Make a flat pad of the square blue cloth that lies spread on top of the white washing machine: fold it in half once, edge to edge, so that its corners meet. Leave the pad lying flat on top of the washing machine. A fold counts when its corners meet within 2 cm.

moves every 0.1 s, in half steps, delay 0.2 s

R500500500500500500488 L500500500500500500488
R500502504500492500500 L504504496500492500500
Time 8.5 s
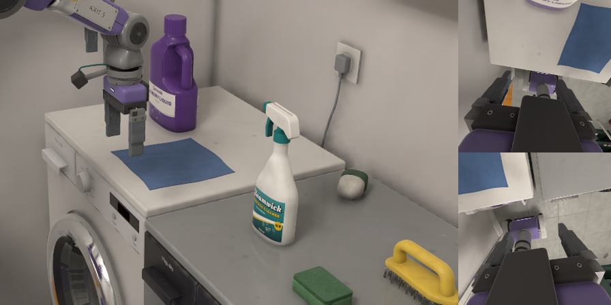C525 R459659594500600500555500416094e414569542 L431648694500600500555500416094e364582660

R501506512500478500475 L507508487500478500475
R502512522500466498500 L512516477500466498500
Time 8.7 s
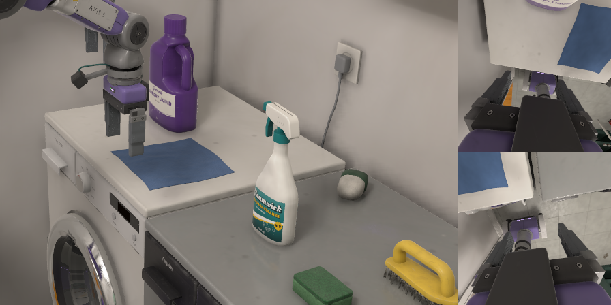C525 R459659594500600500556500417094e414570543 L431648693500600500557500418094e365582659

R503516528500462498476 L515522470500462498469
R504522536500462498500 L519528464500462498500
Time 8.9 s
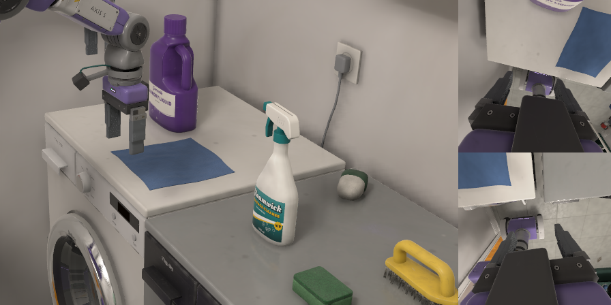C525 R459660596501600500566500425069e415570544 L432649691500600500566500425073e365582658

R508528539500460498488 L520536460500460498486
R510530541500460498500 L520540458500460498500
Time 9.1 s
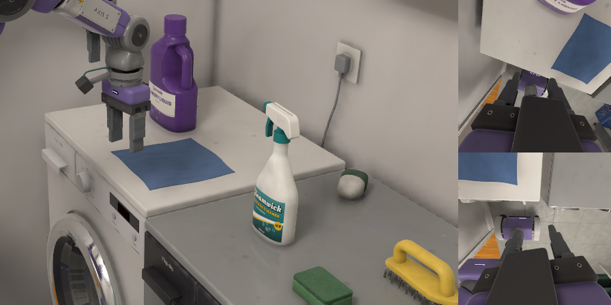C525 R459663600501600500576499435057e417572547 L434652687501600500576499436057e366581657

R512530541500460498488 L520542460500460498488
R512532539500460498500 L518544462500462498500
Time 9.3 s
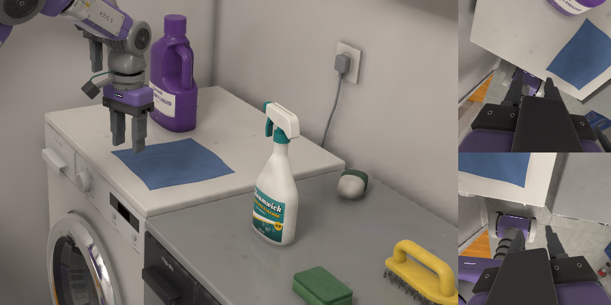C525 R460666605502600500585499448045e420574550 L436657683502600500585499448045e368581655

R512534537500462498494 L517546464500462498494
R512534537500462498500 L517548464498460498500
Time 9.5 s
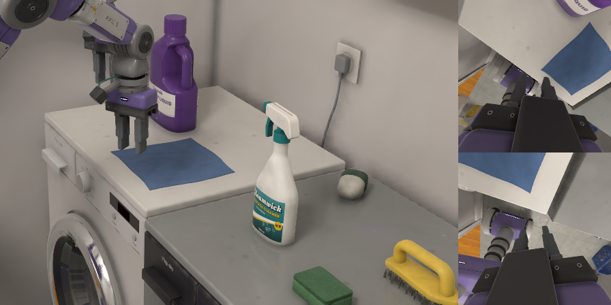C525 R462669609502600500592498461032e423576553 L438662679502600501592498461033e370581653

R512536535500462498500 L515550468498460498500
R513538533500460498500 L515552470500462498500
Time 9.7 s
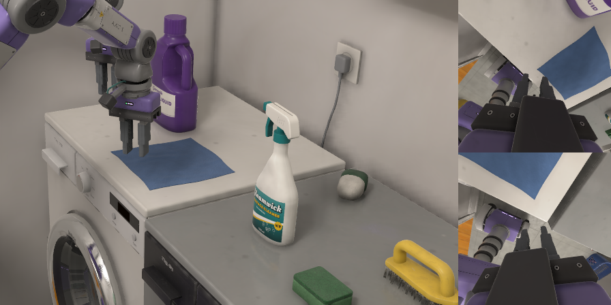C525 R463673613503600500597497475026e426579557 L440667675503600500597497475027e372582651

R513538533500460498500 L513554471500462498500
R515540531502460498500 L511554473500460498500
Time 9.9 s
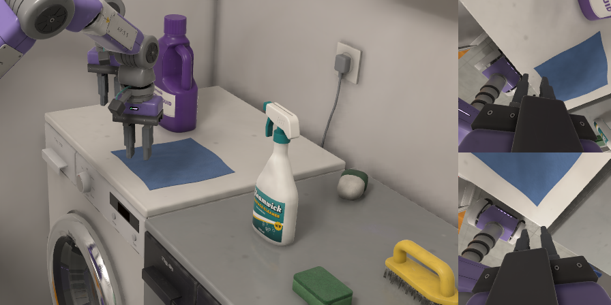C525 R464677616503600500599497490026e429583560 L442673671503600501599497490027e375583649

R515542529502462498500 L508556479500460498500
R512540523500462498500 L506554481500460498500
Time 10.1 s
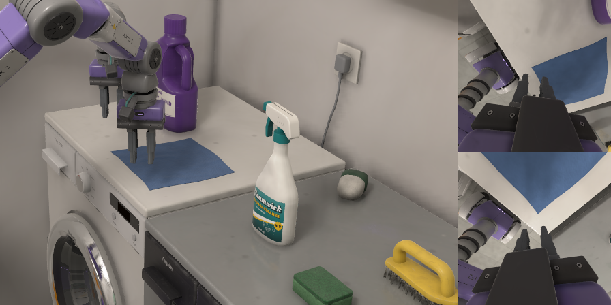C525 R466681620504600501600496505026e432586562 L443678668504600501600496505027e378585647

R510534517500460498500 L505546487500462498500
R507528511500464498500 L503536492500464498500
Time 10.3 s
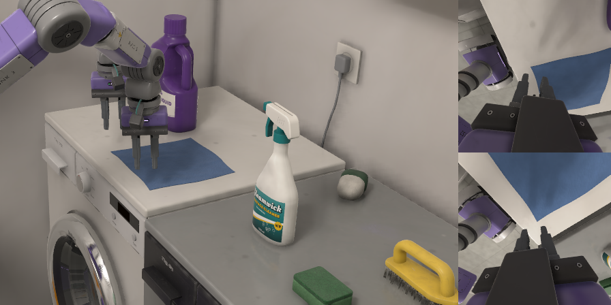C525 R468686622504600502598496519026e434590564 L443685666504600502598496520027e380586646

R505522508500468498500 L501528494500468498500
R502514504500478498500 L500516496500478498500
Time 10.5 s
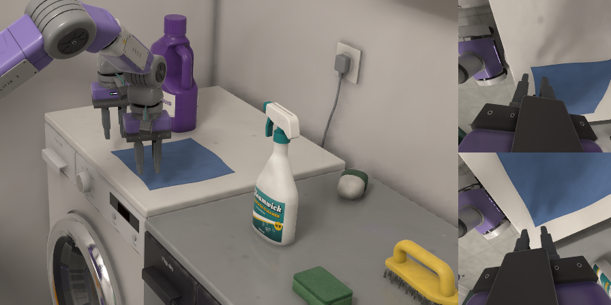C525 R468689624505600502594495533026e436592565 L444689665504600502594495533027e382588644

hold
L500500500500498500500
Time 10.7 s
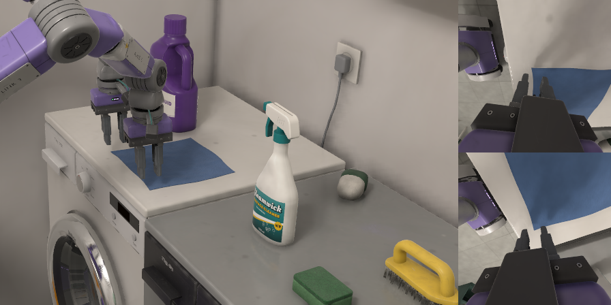C525 R469691624505600502591495542026e437593566 L444691665505600502591494542027e383588643

hold
hold
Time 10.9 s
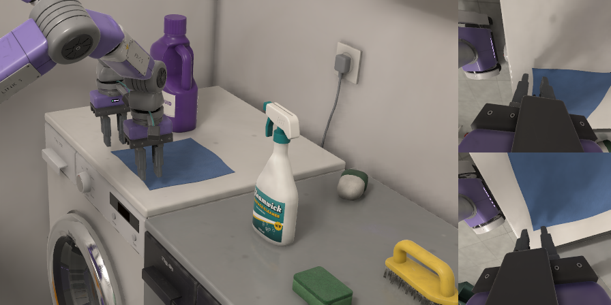C525 R469691624505600502590494542026e437593566 L444691665505600502590494542027e383588643

R502508502500494500500 L500510502500496500500
R502520504500488500500 L498522502500488500500
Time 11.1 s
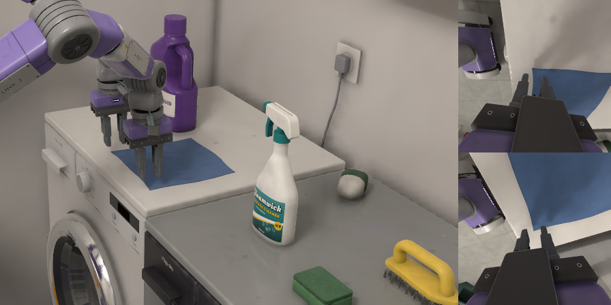C525 R469691624505600502591494542026e437593566 L444691665505600502590494542027e384589643

R502530504500484500500 L500530502500484500500
R502530502500484500500 L500530500500484498500
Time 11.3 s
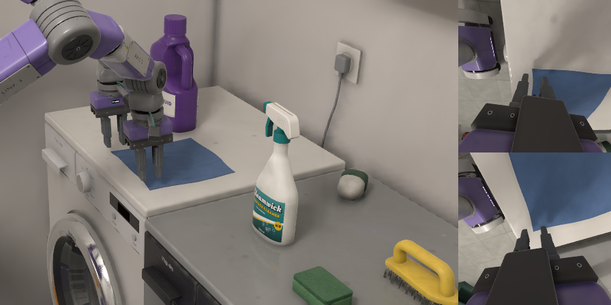C525 R469693625505600503589494546026e438595566 L444693665505600503589494546027e385590643

R502524500500488500500 L500524500500488498500
R500516500 L498516500
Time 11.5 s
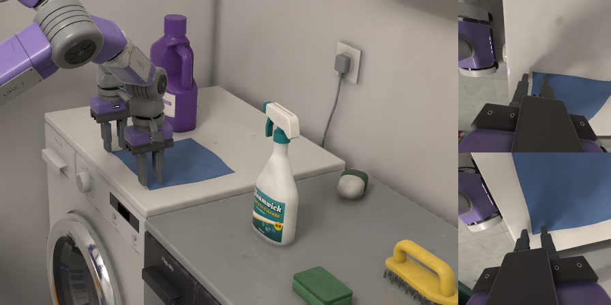C525 R469697625505600503585495552026e439597567 L444697665505600503585494553027e386591643

R500510500 L500510500
hold
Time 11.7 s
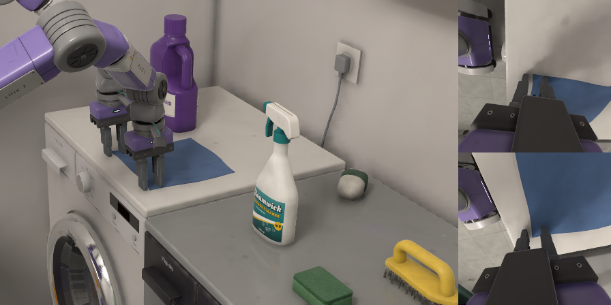C525 R469698625505600503584494554026e439598567 L444698665505600503584494554027e387592643

R500506500500500500500
hold
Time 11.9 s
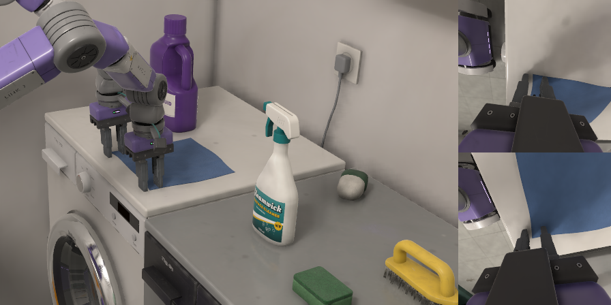C525 R469698625505600503584494554026e439598567 L444698665505600503584494554026e387592643

R500506500500500500482 L500506500500500500482
hold
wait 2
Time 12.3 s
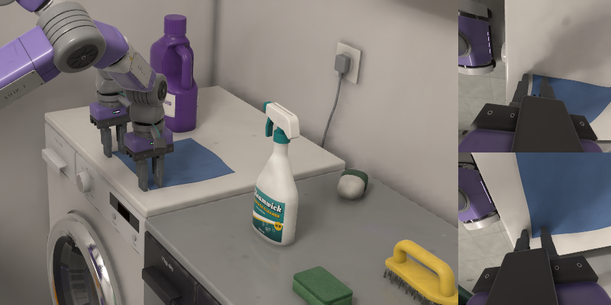C525 R469698625505600503584494554026e439598567 L444698665505600503584494554026e387592643

hold
hold
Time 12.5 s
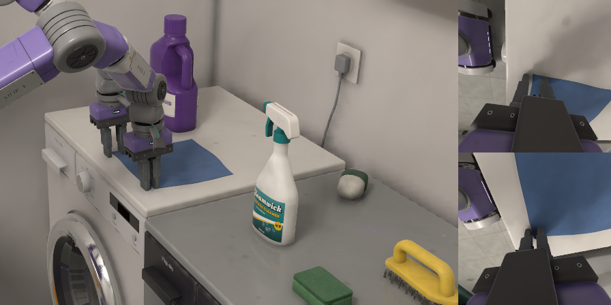C525 R469698625505600503584494554008e439598567 L443698665505600503584494554011e387592643

hold
R500502498 L500502502500500500497
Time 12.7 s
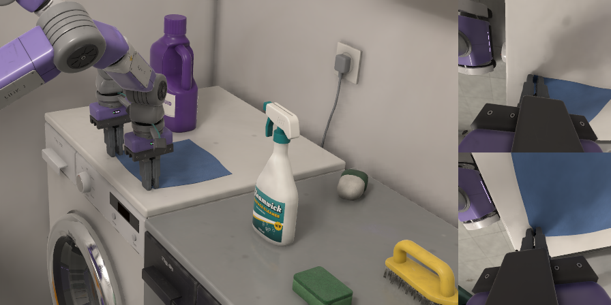C525 R469698625505600503584494554008e439598567 L444698665505600503584494554009e387592643

R500498498 L500498502
R502498500
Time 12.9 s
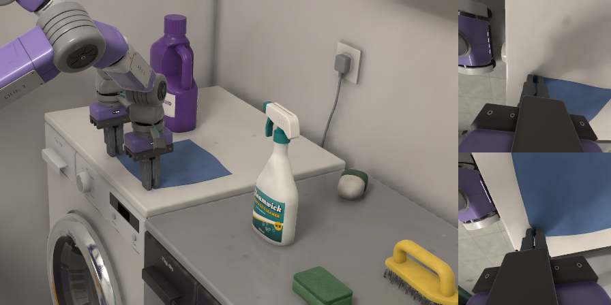C525 R469698625505600503584494554008e439598567 L444698665506600503584494554005e387592643

L500500500
R500500500500500500495
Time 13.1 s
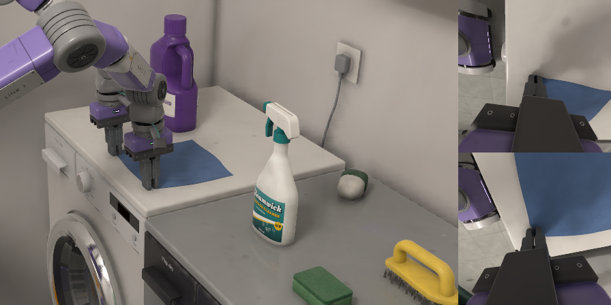C525 R469698625505600503584494554007e439597567 L444698665505600503584494554004e386592643

hold
hold
hold
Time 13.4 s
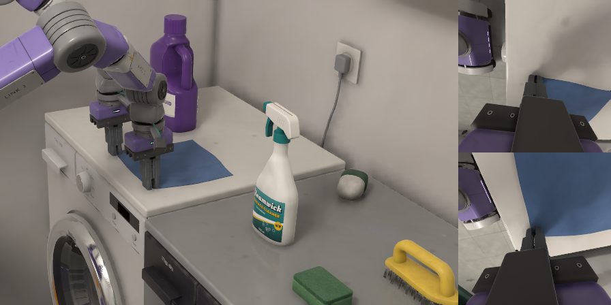C525 R469698625505600503584494554007e439597567 L444698665505600503584494554004e386592643

hold
R500500500
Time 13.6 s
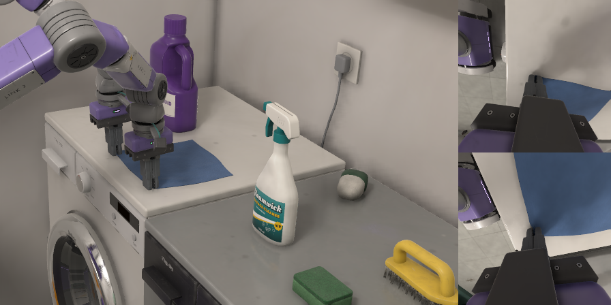C525 R469698625505600503584494554002e439597567 L444698665505600503584494554004e386592643

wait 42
R491496495 L491496495
R481490488 L480490486
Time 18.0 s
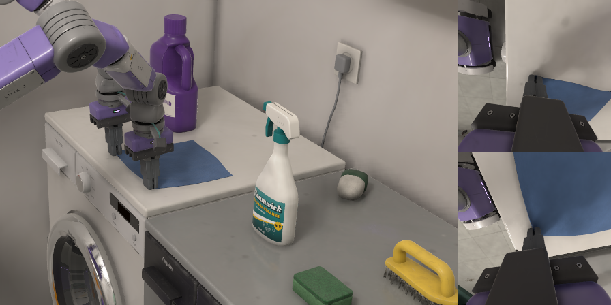C525 R469698625505600503584494554002e439597567 L444698665505600503584494554004e386592643

R461488476 L461488476
R442490464 L442492464500500500495
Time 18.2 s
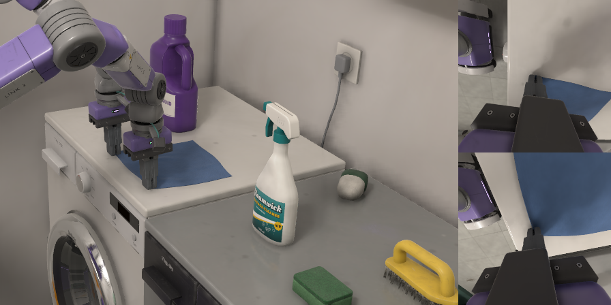C525 R467697624505600503584494554002e438596566 L442697664505600503584494554003e385590642

R434490458 L434492458
R436488460 L436486462
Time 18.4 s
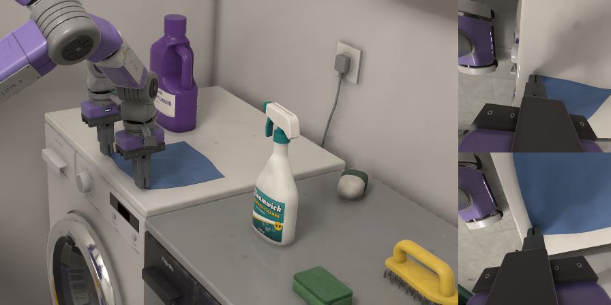C525 R461696620505600503584494554002e436591563 L436696660506600503584494554002e382585640

R459480476 L460478478
R489470495 L491470495
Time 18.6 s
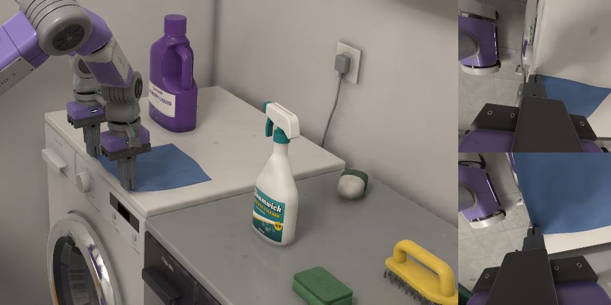C525 R454694616505600504584494554002e433586560 L429694656506600503584493554002e378581638

R523462514 L525462514500500502500
R549456529500500500500 L551456529502500502500
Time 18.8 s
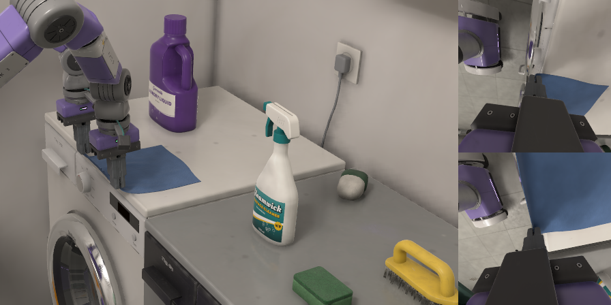C525 R453691615505600503584494554002e431584559 L427691655506600503584493554002e375578637

R562452538 L564452538502500502500
R564450540 L564450540504500502500
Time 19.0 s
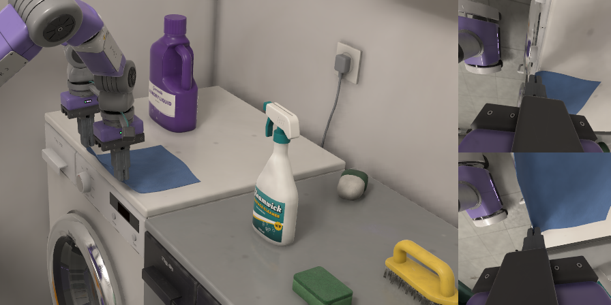C525 R458686618505600503584494553002e432585559 L432686658505600504584494554002e376579637

R564458540 L564456538
R562470538 L564470538504500502500
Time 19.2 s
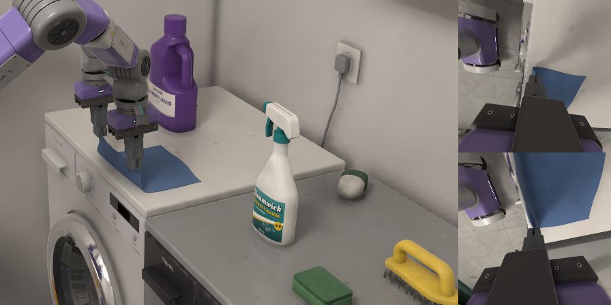C525 R465681622505600503584494553002e433587560 L439681662504600505584494554002e378581638

R560498536 L562496536
R556526533 L556526533502502500500
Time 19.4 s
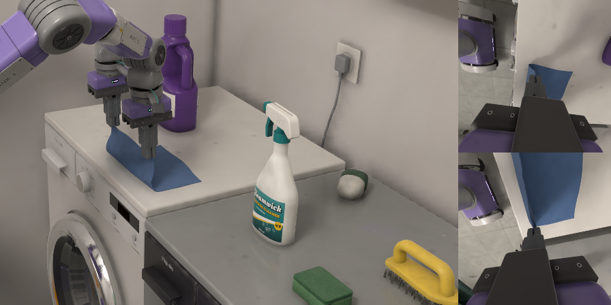C525 R471677626505600503584494553002e435590564 L446677666504600506584494554002e382585639

R545538526500502498500 L545540528502502500500
R532532521 L532536521504500500500
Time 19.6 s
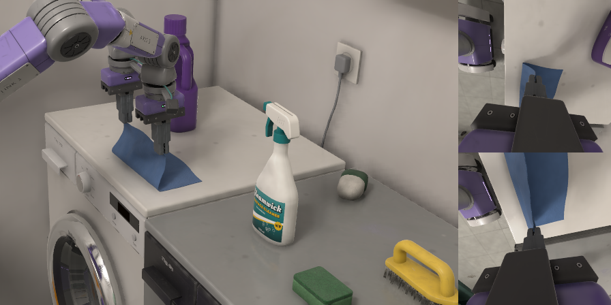C525 R477680629505600503584494554002e438595568 L452680670503600507585494553002e387591640

R517520512502500498500 L517520510
R506508503 L506508503
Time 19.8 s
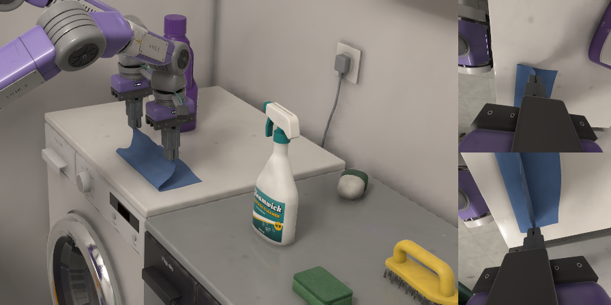C525 R481683632505600503585494553002e439600571 L456684672503600508585494553002e390596641

hold
hold
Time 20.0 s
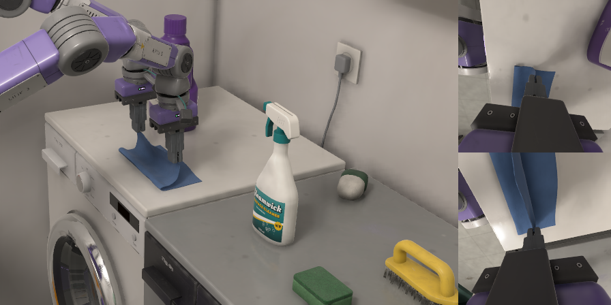C525 R482685632506600504585493553002e440601571 L457685673503600508585493553002e391597641

hold
hold
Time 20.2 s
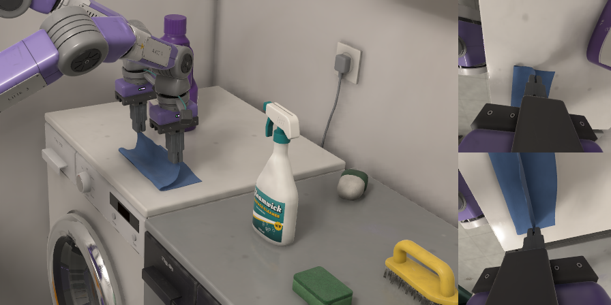C525 R482684632506600504584493553002e440601571 L457685673503600508585493553002e391597641

hold
hold
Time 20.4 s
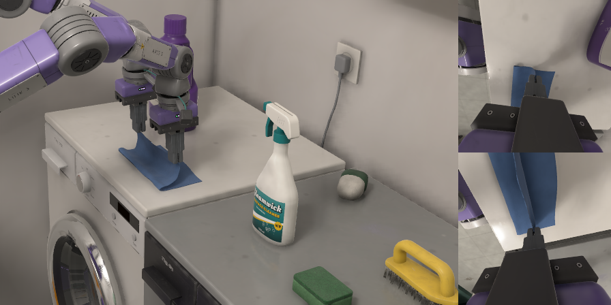C525 R482684632506600504585493553002e440601571 L457685673503600508585493553002e391597641

hold
hold
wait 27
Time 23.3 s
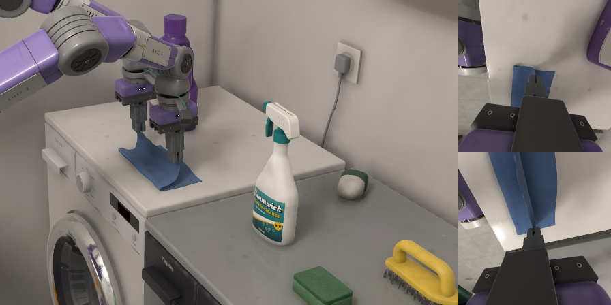C525 R482684632506600504585493553002e440601571 L457685673503600508585493553002e391597641

hold
hold
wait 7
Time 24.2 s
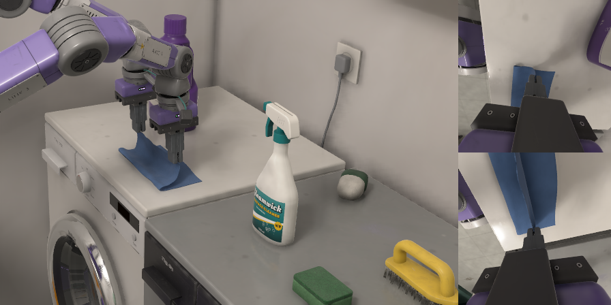C525 R482684632506600504585493553002e440601571 L457685673503600508585493553002e391597641

hold
hold
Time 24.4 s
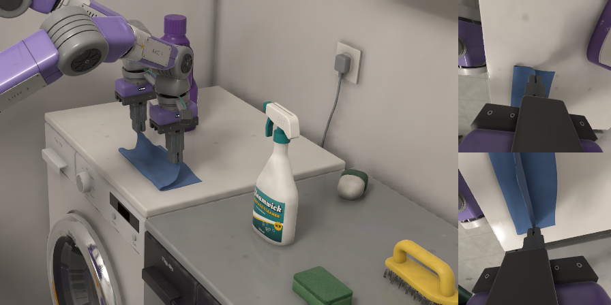C525 R482684632506600504585493553002e440601571 L457685673503600508585493553002e391597641

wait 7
R518516502 L520514504
R537532504498502500500 L543530508498502502500
R543542510498502502500 L549542511
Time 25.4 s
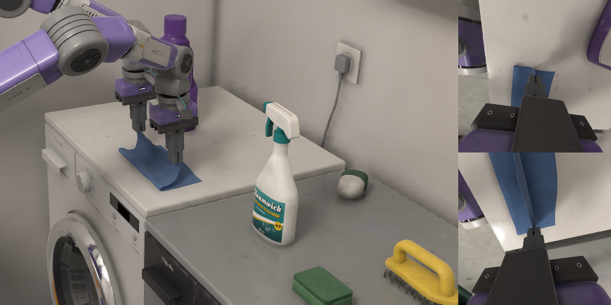C525 R484687632506600503585493553002e440602572 L460686673503600508585493553002e392599642

R540540514500502502500 L544542514498502500500
R527530513500502500500 L529532513500502500500
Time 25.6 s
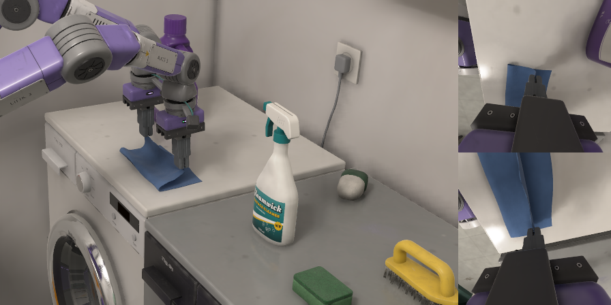C525 R488690633505600503585495552002e442608575 L464690674502600507585495552002e397608643

R519520508500502500514 L519522512500502500514
R511510505500500500512 L511510507500500500512
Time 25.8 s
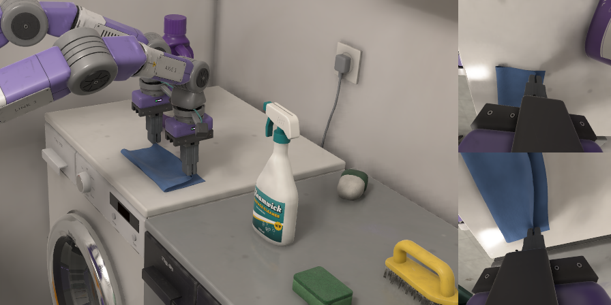C525 R491694635504600503585495552002e443614578 L467694676502600507585495552002e399616644

hold
hold
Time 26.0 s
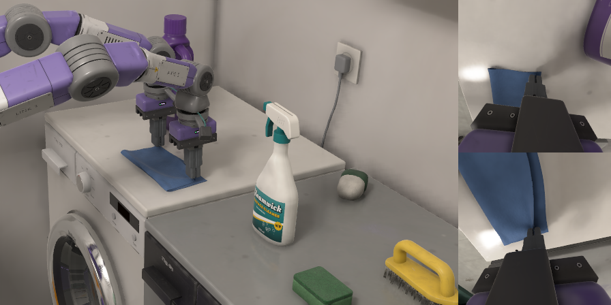C525 R493695635504600503586495551007e444616579 L469695676501600507586495552002e400620645

hold
hold
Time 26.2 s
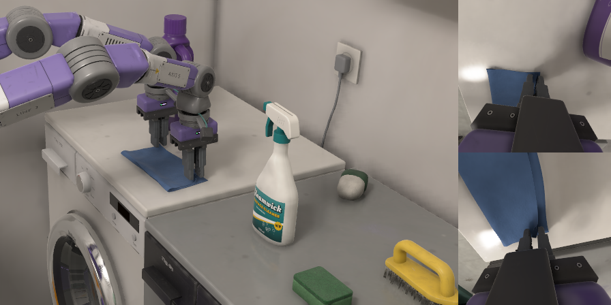C525 R492695635504600503585495552015e443616579 L469695676502600507585495552014e400620645

hold
hold
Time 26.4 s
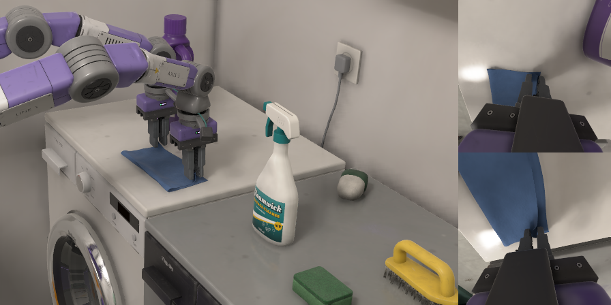C525 R493695635504600503585495552014e443616579 L469695676502600507585495552014e400620645

hold
hold
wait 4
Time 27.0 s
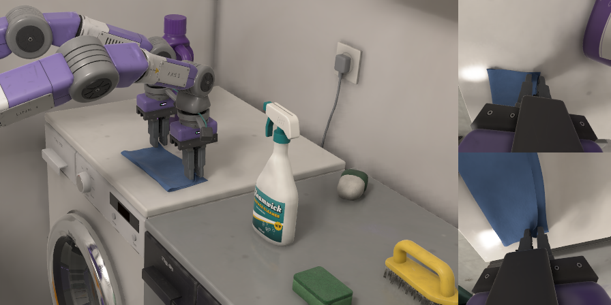C525 R493695635504600503585495552014e443616579 L469695676502600507585495552014e400620645

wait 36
L502502500
R509500505502500496500 L509500505502500496500
R517500510503500494500 L515500509503500494500
R517504512505500491500 L517504510505500491500
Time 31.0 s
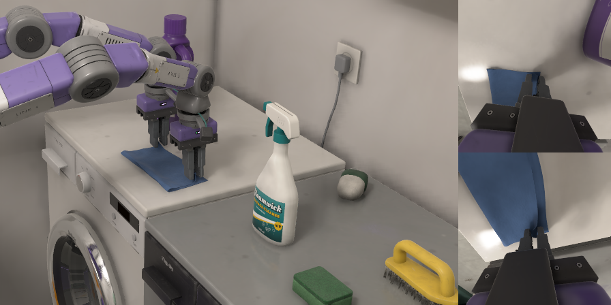C525 R493695635505600503585495552014e443616579 L469695676502600507585495552014e400620645

R515510511505500491500 L515510511505500491500
R513514507505500493500 L513510509505500493500
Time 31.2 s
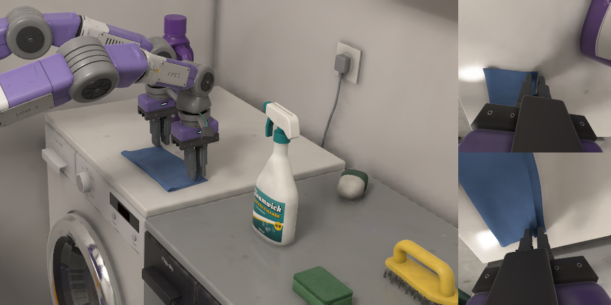C525 R495695637507600504585491552014e443616579 L471695677505600509585491552014e400621645

R509512505504500496500 L509512507504500496500
R504508502
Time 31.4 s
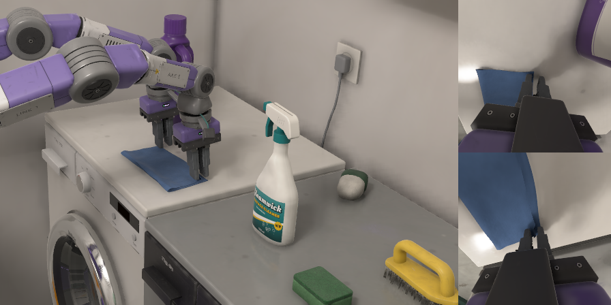C525 R496696638510599506585488551014e444617579 L472696679508599511585488551014e400621645

L502504500
hold
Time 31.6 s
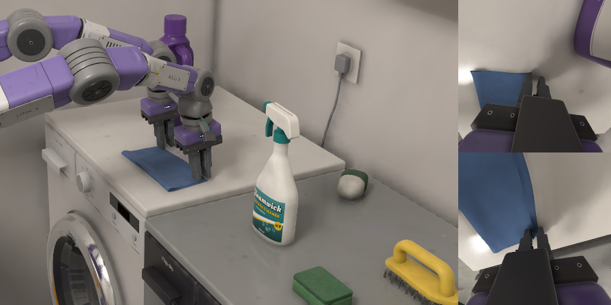C525 R497697638512599507585486551015e444617579 L473697679509599512585486551014e400621645

hold
R500486500 L498486500
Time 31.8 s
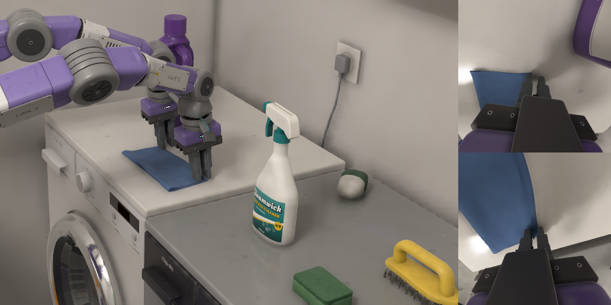C525 R497697638512599507585486551014e444617579 L473697679509599512585486551014e401622645

R496466498 L496466498
R485436493 L487436491
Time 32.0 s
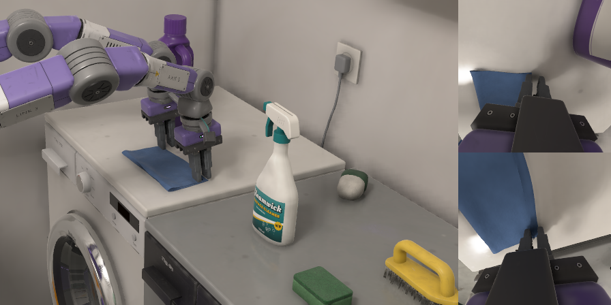C525 R497697638512599507585486551014e444617579 L473697679509599512585486551014e400621645

R472416485e489436467 L474418484
R461412476 L462412478
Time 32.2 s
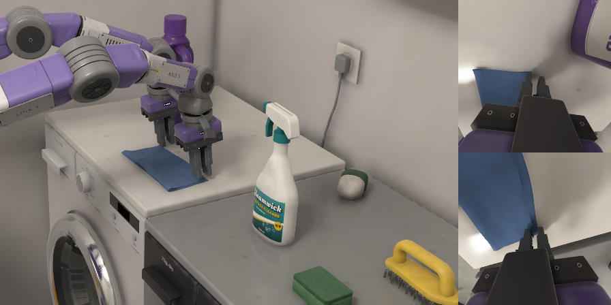C525 R496693638512599507585486551014e443612577 L473692679509599512585486551014e399615644

R459424472 L457422472
R472456481 L470454481
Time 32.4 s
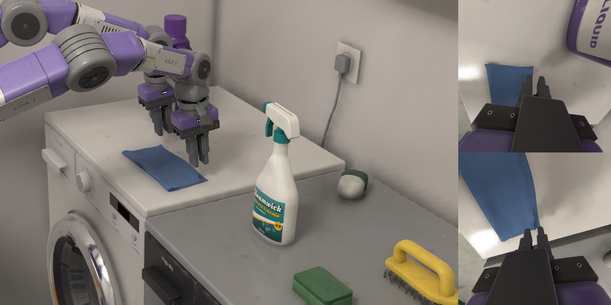C525 R493683636512599508585486551014e441604573 L469683677510599512585486551014e395604642

R489486493 L487484493
hold
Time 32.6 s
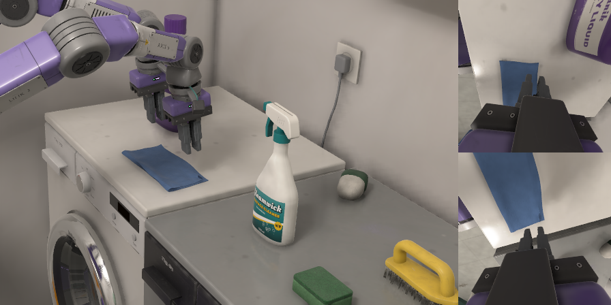C525 R489675633512599508585485551014e439598569 L465675674510599512585485551014e392597640

hold
R500514502498500500492
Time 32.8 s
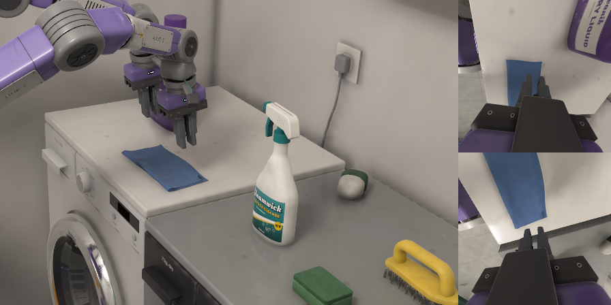C525 R488675633512599507585486551014e439598569 L464674674510599512585486551014e391597640

R502530504498500502500
R507552505498500504500
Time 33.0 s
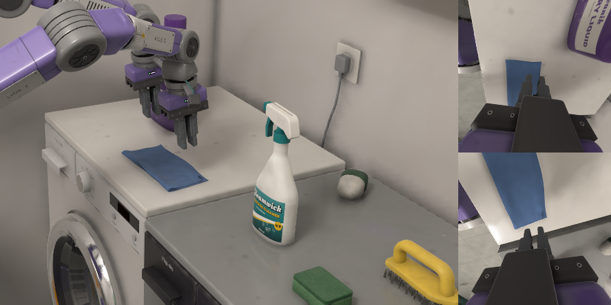C525 R488676633512599507585486551014e439599570 L464674674509599512585486551014e391597640

R511562505496500504500
R508564503496500504500
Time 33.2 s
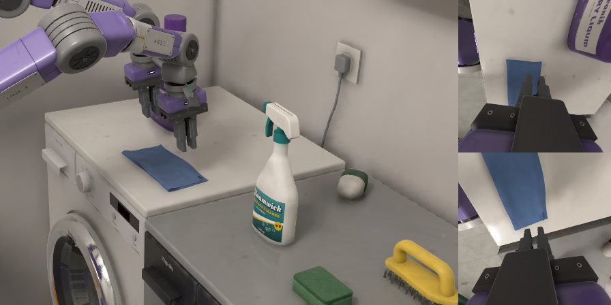C525 R489681633510599506585488551003e440602571 L464674674509599512585486551014e391597640

R509556505498500504500
R515542507
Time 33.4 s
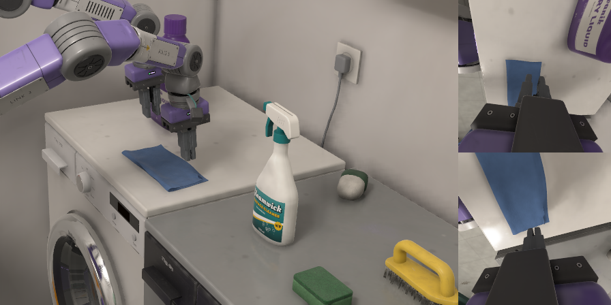C525 R490686634509599505585490552003e442607574 L464674674509599512585486551014e391597640

R519528510
R519520512
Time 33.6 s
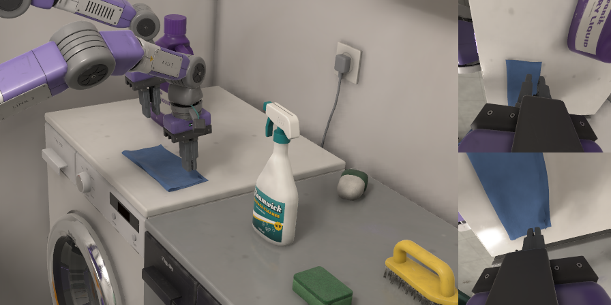C525 R491692634507600504585492552003e443611576 L464674674509599512585486551014e391597640

R517518512
R515516511
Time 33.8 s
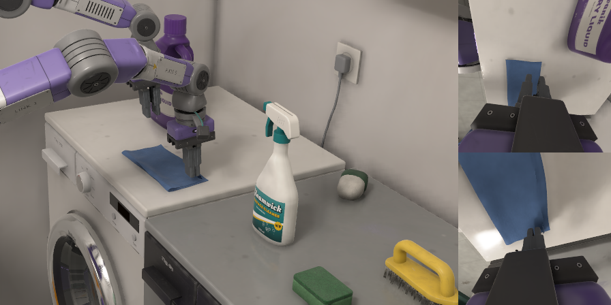C525 R493695635507600505585492552003e444615578 L464674674509599512585486551014e391597640

R513512509
R509506505
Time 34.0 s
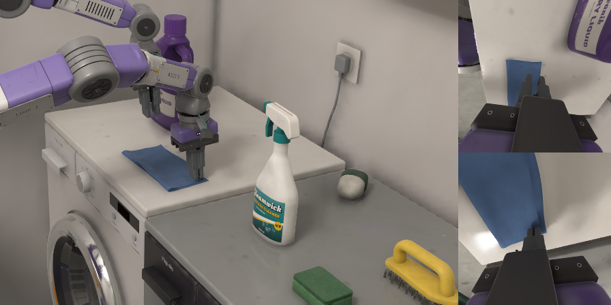C525 R495696637507600505585492551003e444618579 L464674674509599512585486551014e391597640

R504500504
R502488502
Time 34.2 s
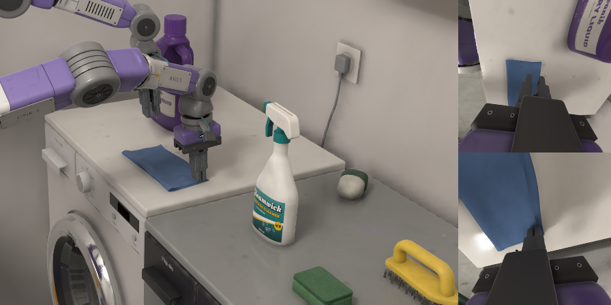C525 R496698637507600505585491552003e444620580 L464674674509599512585486551014e391597640

R500470500
R489440495
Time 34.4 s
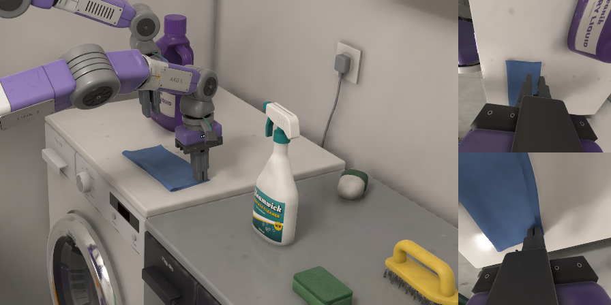C525 R496697638507600504585492552003e444620581 L464674674509599512585486551014e391597640

R479418488 L500500500
R468408481
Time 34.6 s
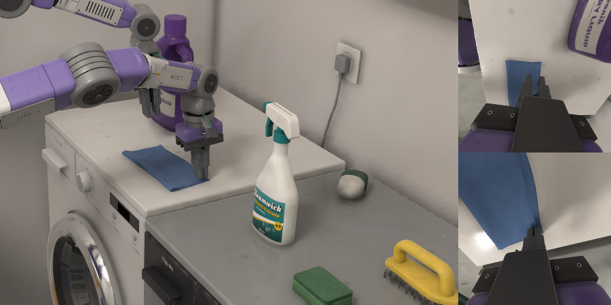C525 R496691637507600505585491552003e443616579 L464674674509599512585486551014e391597640

R461416476
R472448483
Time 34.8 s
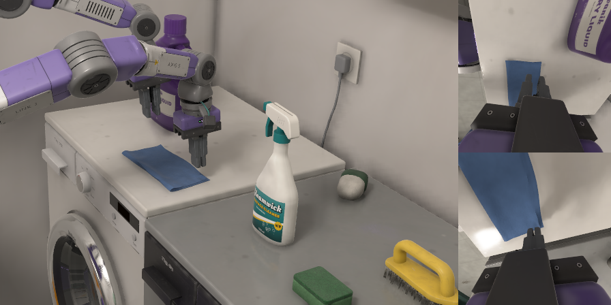C525 R492681635508600505585491552003e441607576 L464674674509599512585486551014e392597640

R489482493
hold
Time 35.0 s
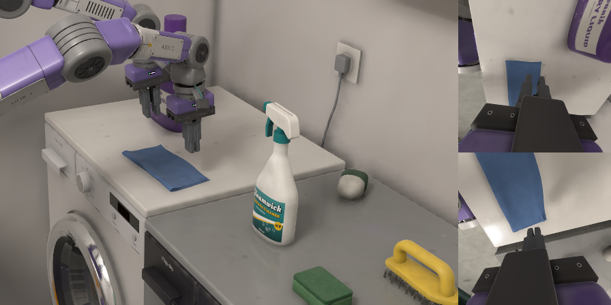C525 R489675633508600505585491552003e439601572 L464674674509599512585486551014e392597640

hold
R500500500500500500540 L500500500500500500531
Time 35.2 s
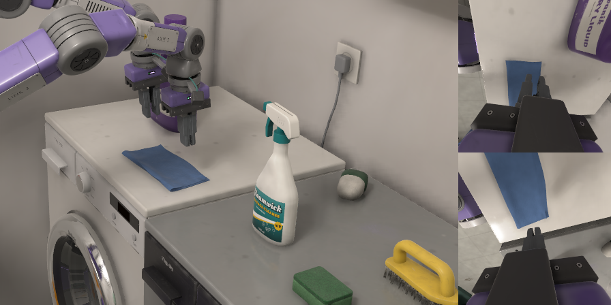C525 R489674633508600505585491552003e439601572 L464675674509599512585486551014e392597640

R500500500500500500540
R502502500500500500540 L500500500
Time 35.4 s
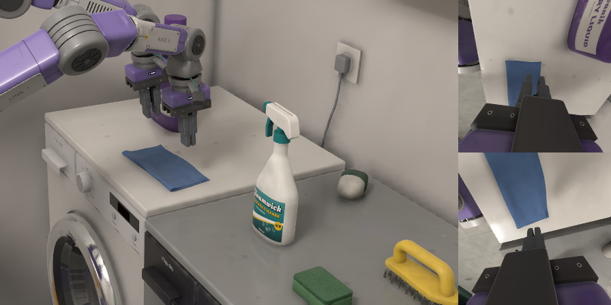C525 R489674633507600505585491552003e439601572 L464675674509599512585486551014e392597640

R502502500500500500540
R500500500500500500530
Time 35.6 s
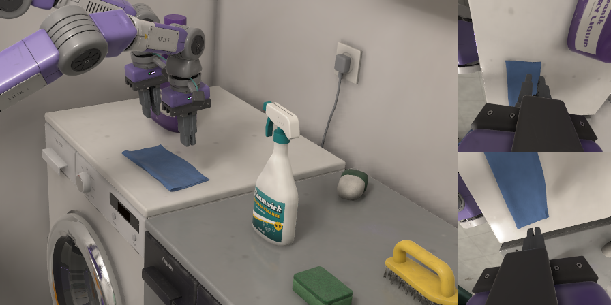C525 R489674633507600505585491552008e439601572 L464675674509599512585486551022e392597640

hold
hold
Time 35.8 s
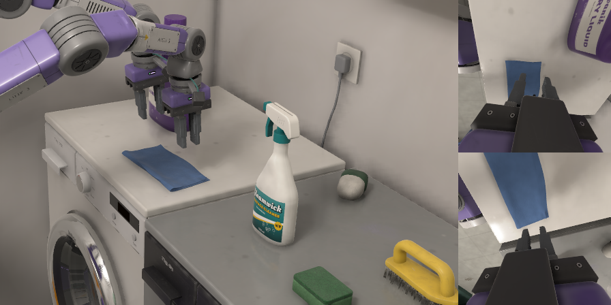C525 R489674633507600505585491552037e439601572 L464674674509599512585486551045e392597640

hold
hold
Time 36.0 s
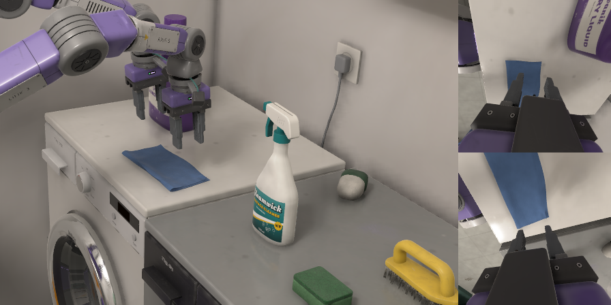C525 R489674633507600505585491552045e439601572 L464674674509599512585486551045e392597640

hold
hold
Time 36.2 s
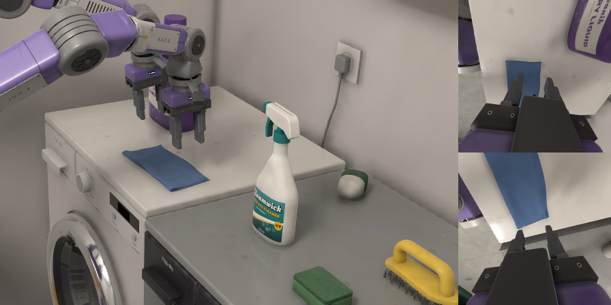C525 R489674633507600505585491552045e439601572 L464674674509599512585486551045e392597640

hold
hold
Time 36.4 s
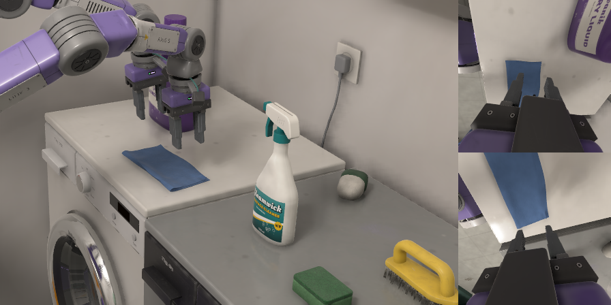C525 R489674633507600505585491552045e439601572 L464674674509599512585486551045e392597640

hold
hold
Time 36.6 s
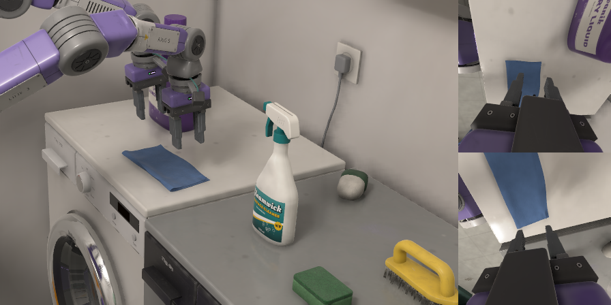C525 R489674633507600505585491552045e439601572 L464674674509599512585486551045e392597640

hold
hold
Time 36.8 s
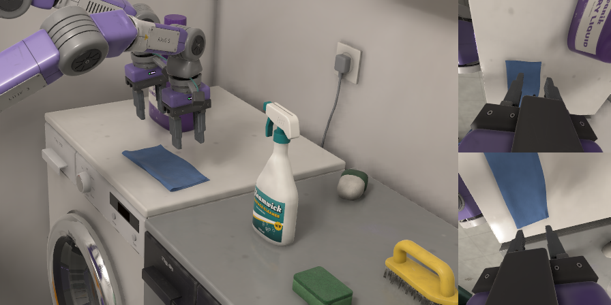C525 R489674633507600505585491552045e439601572 L464674674509599512585486551045e392597640

done
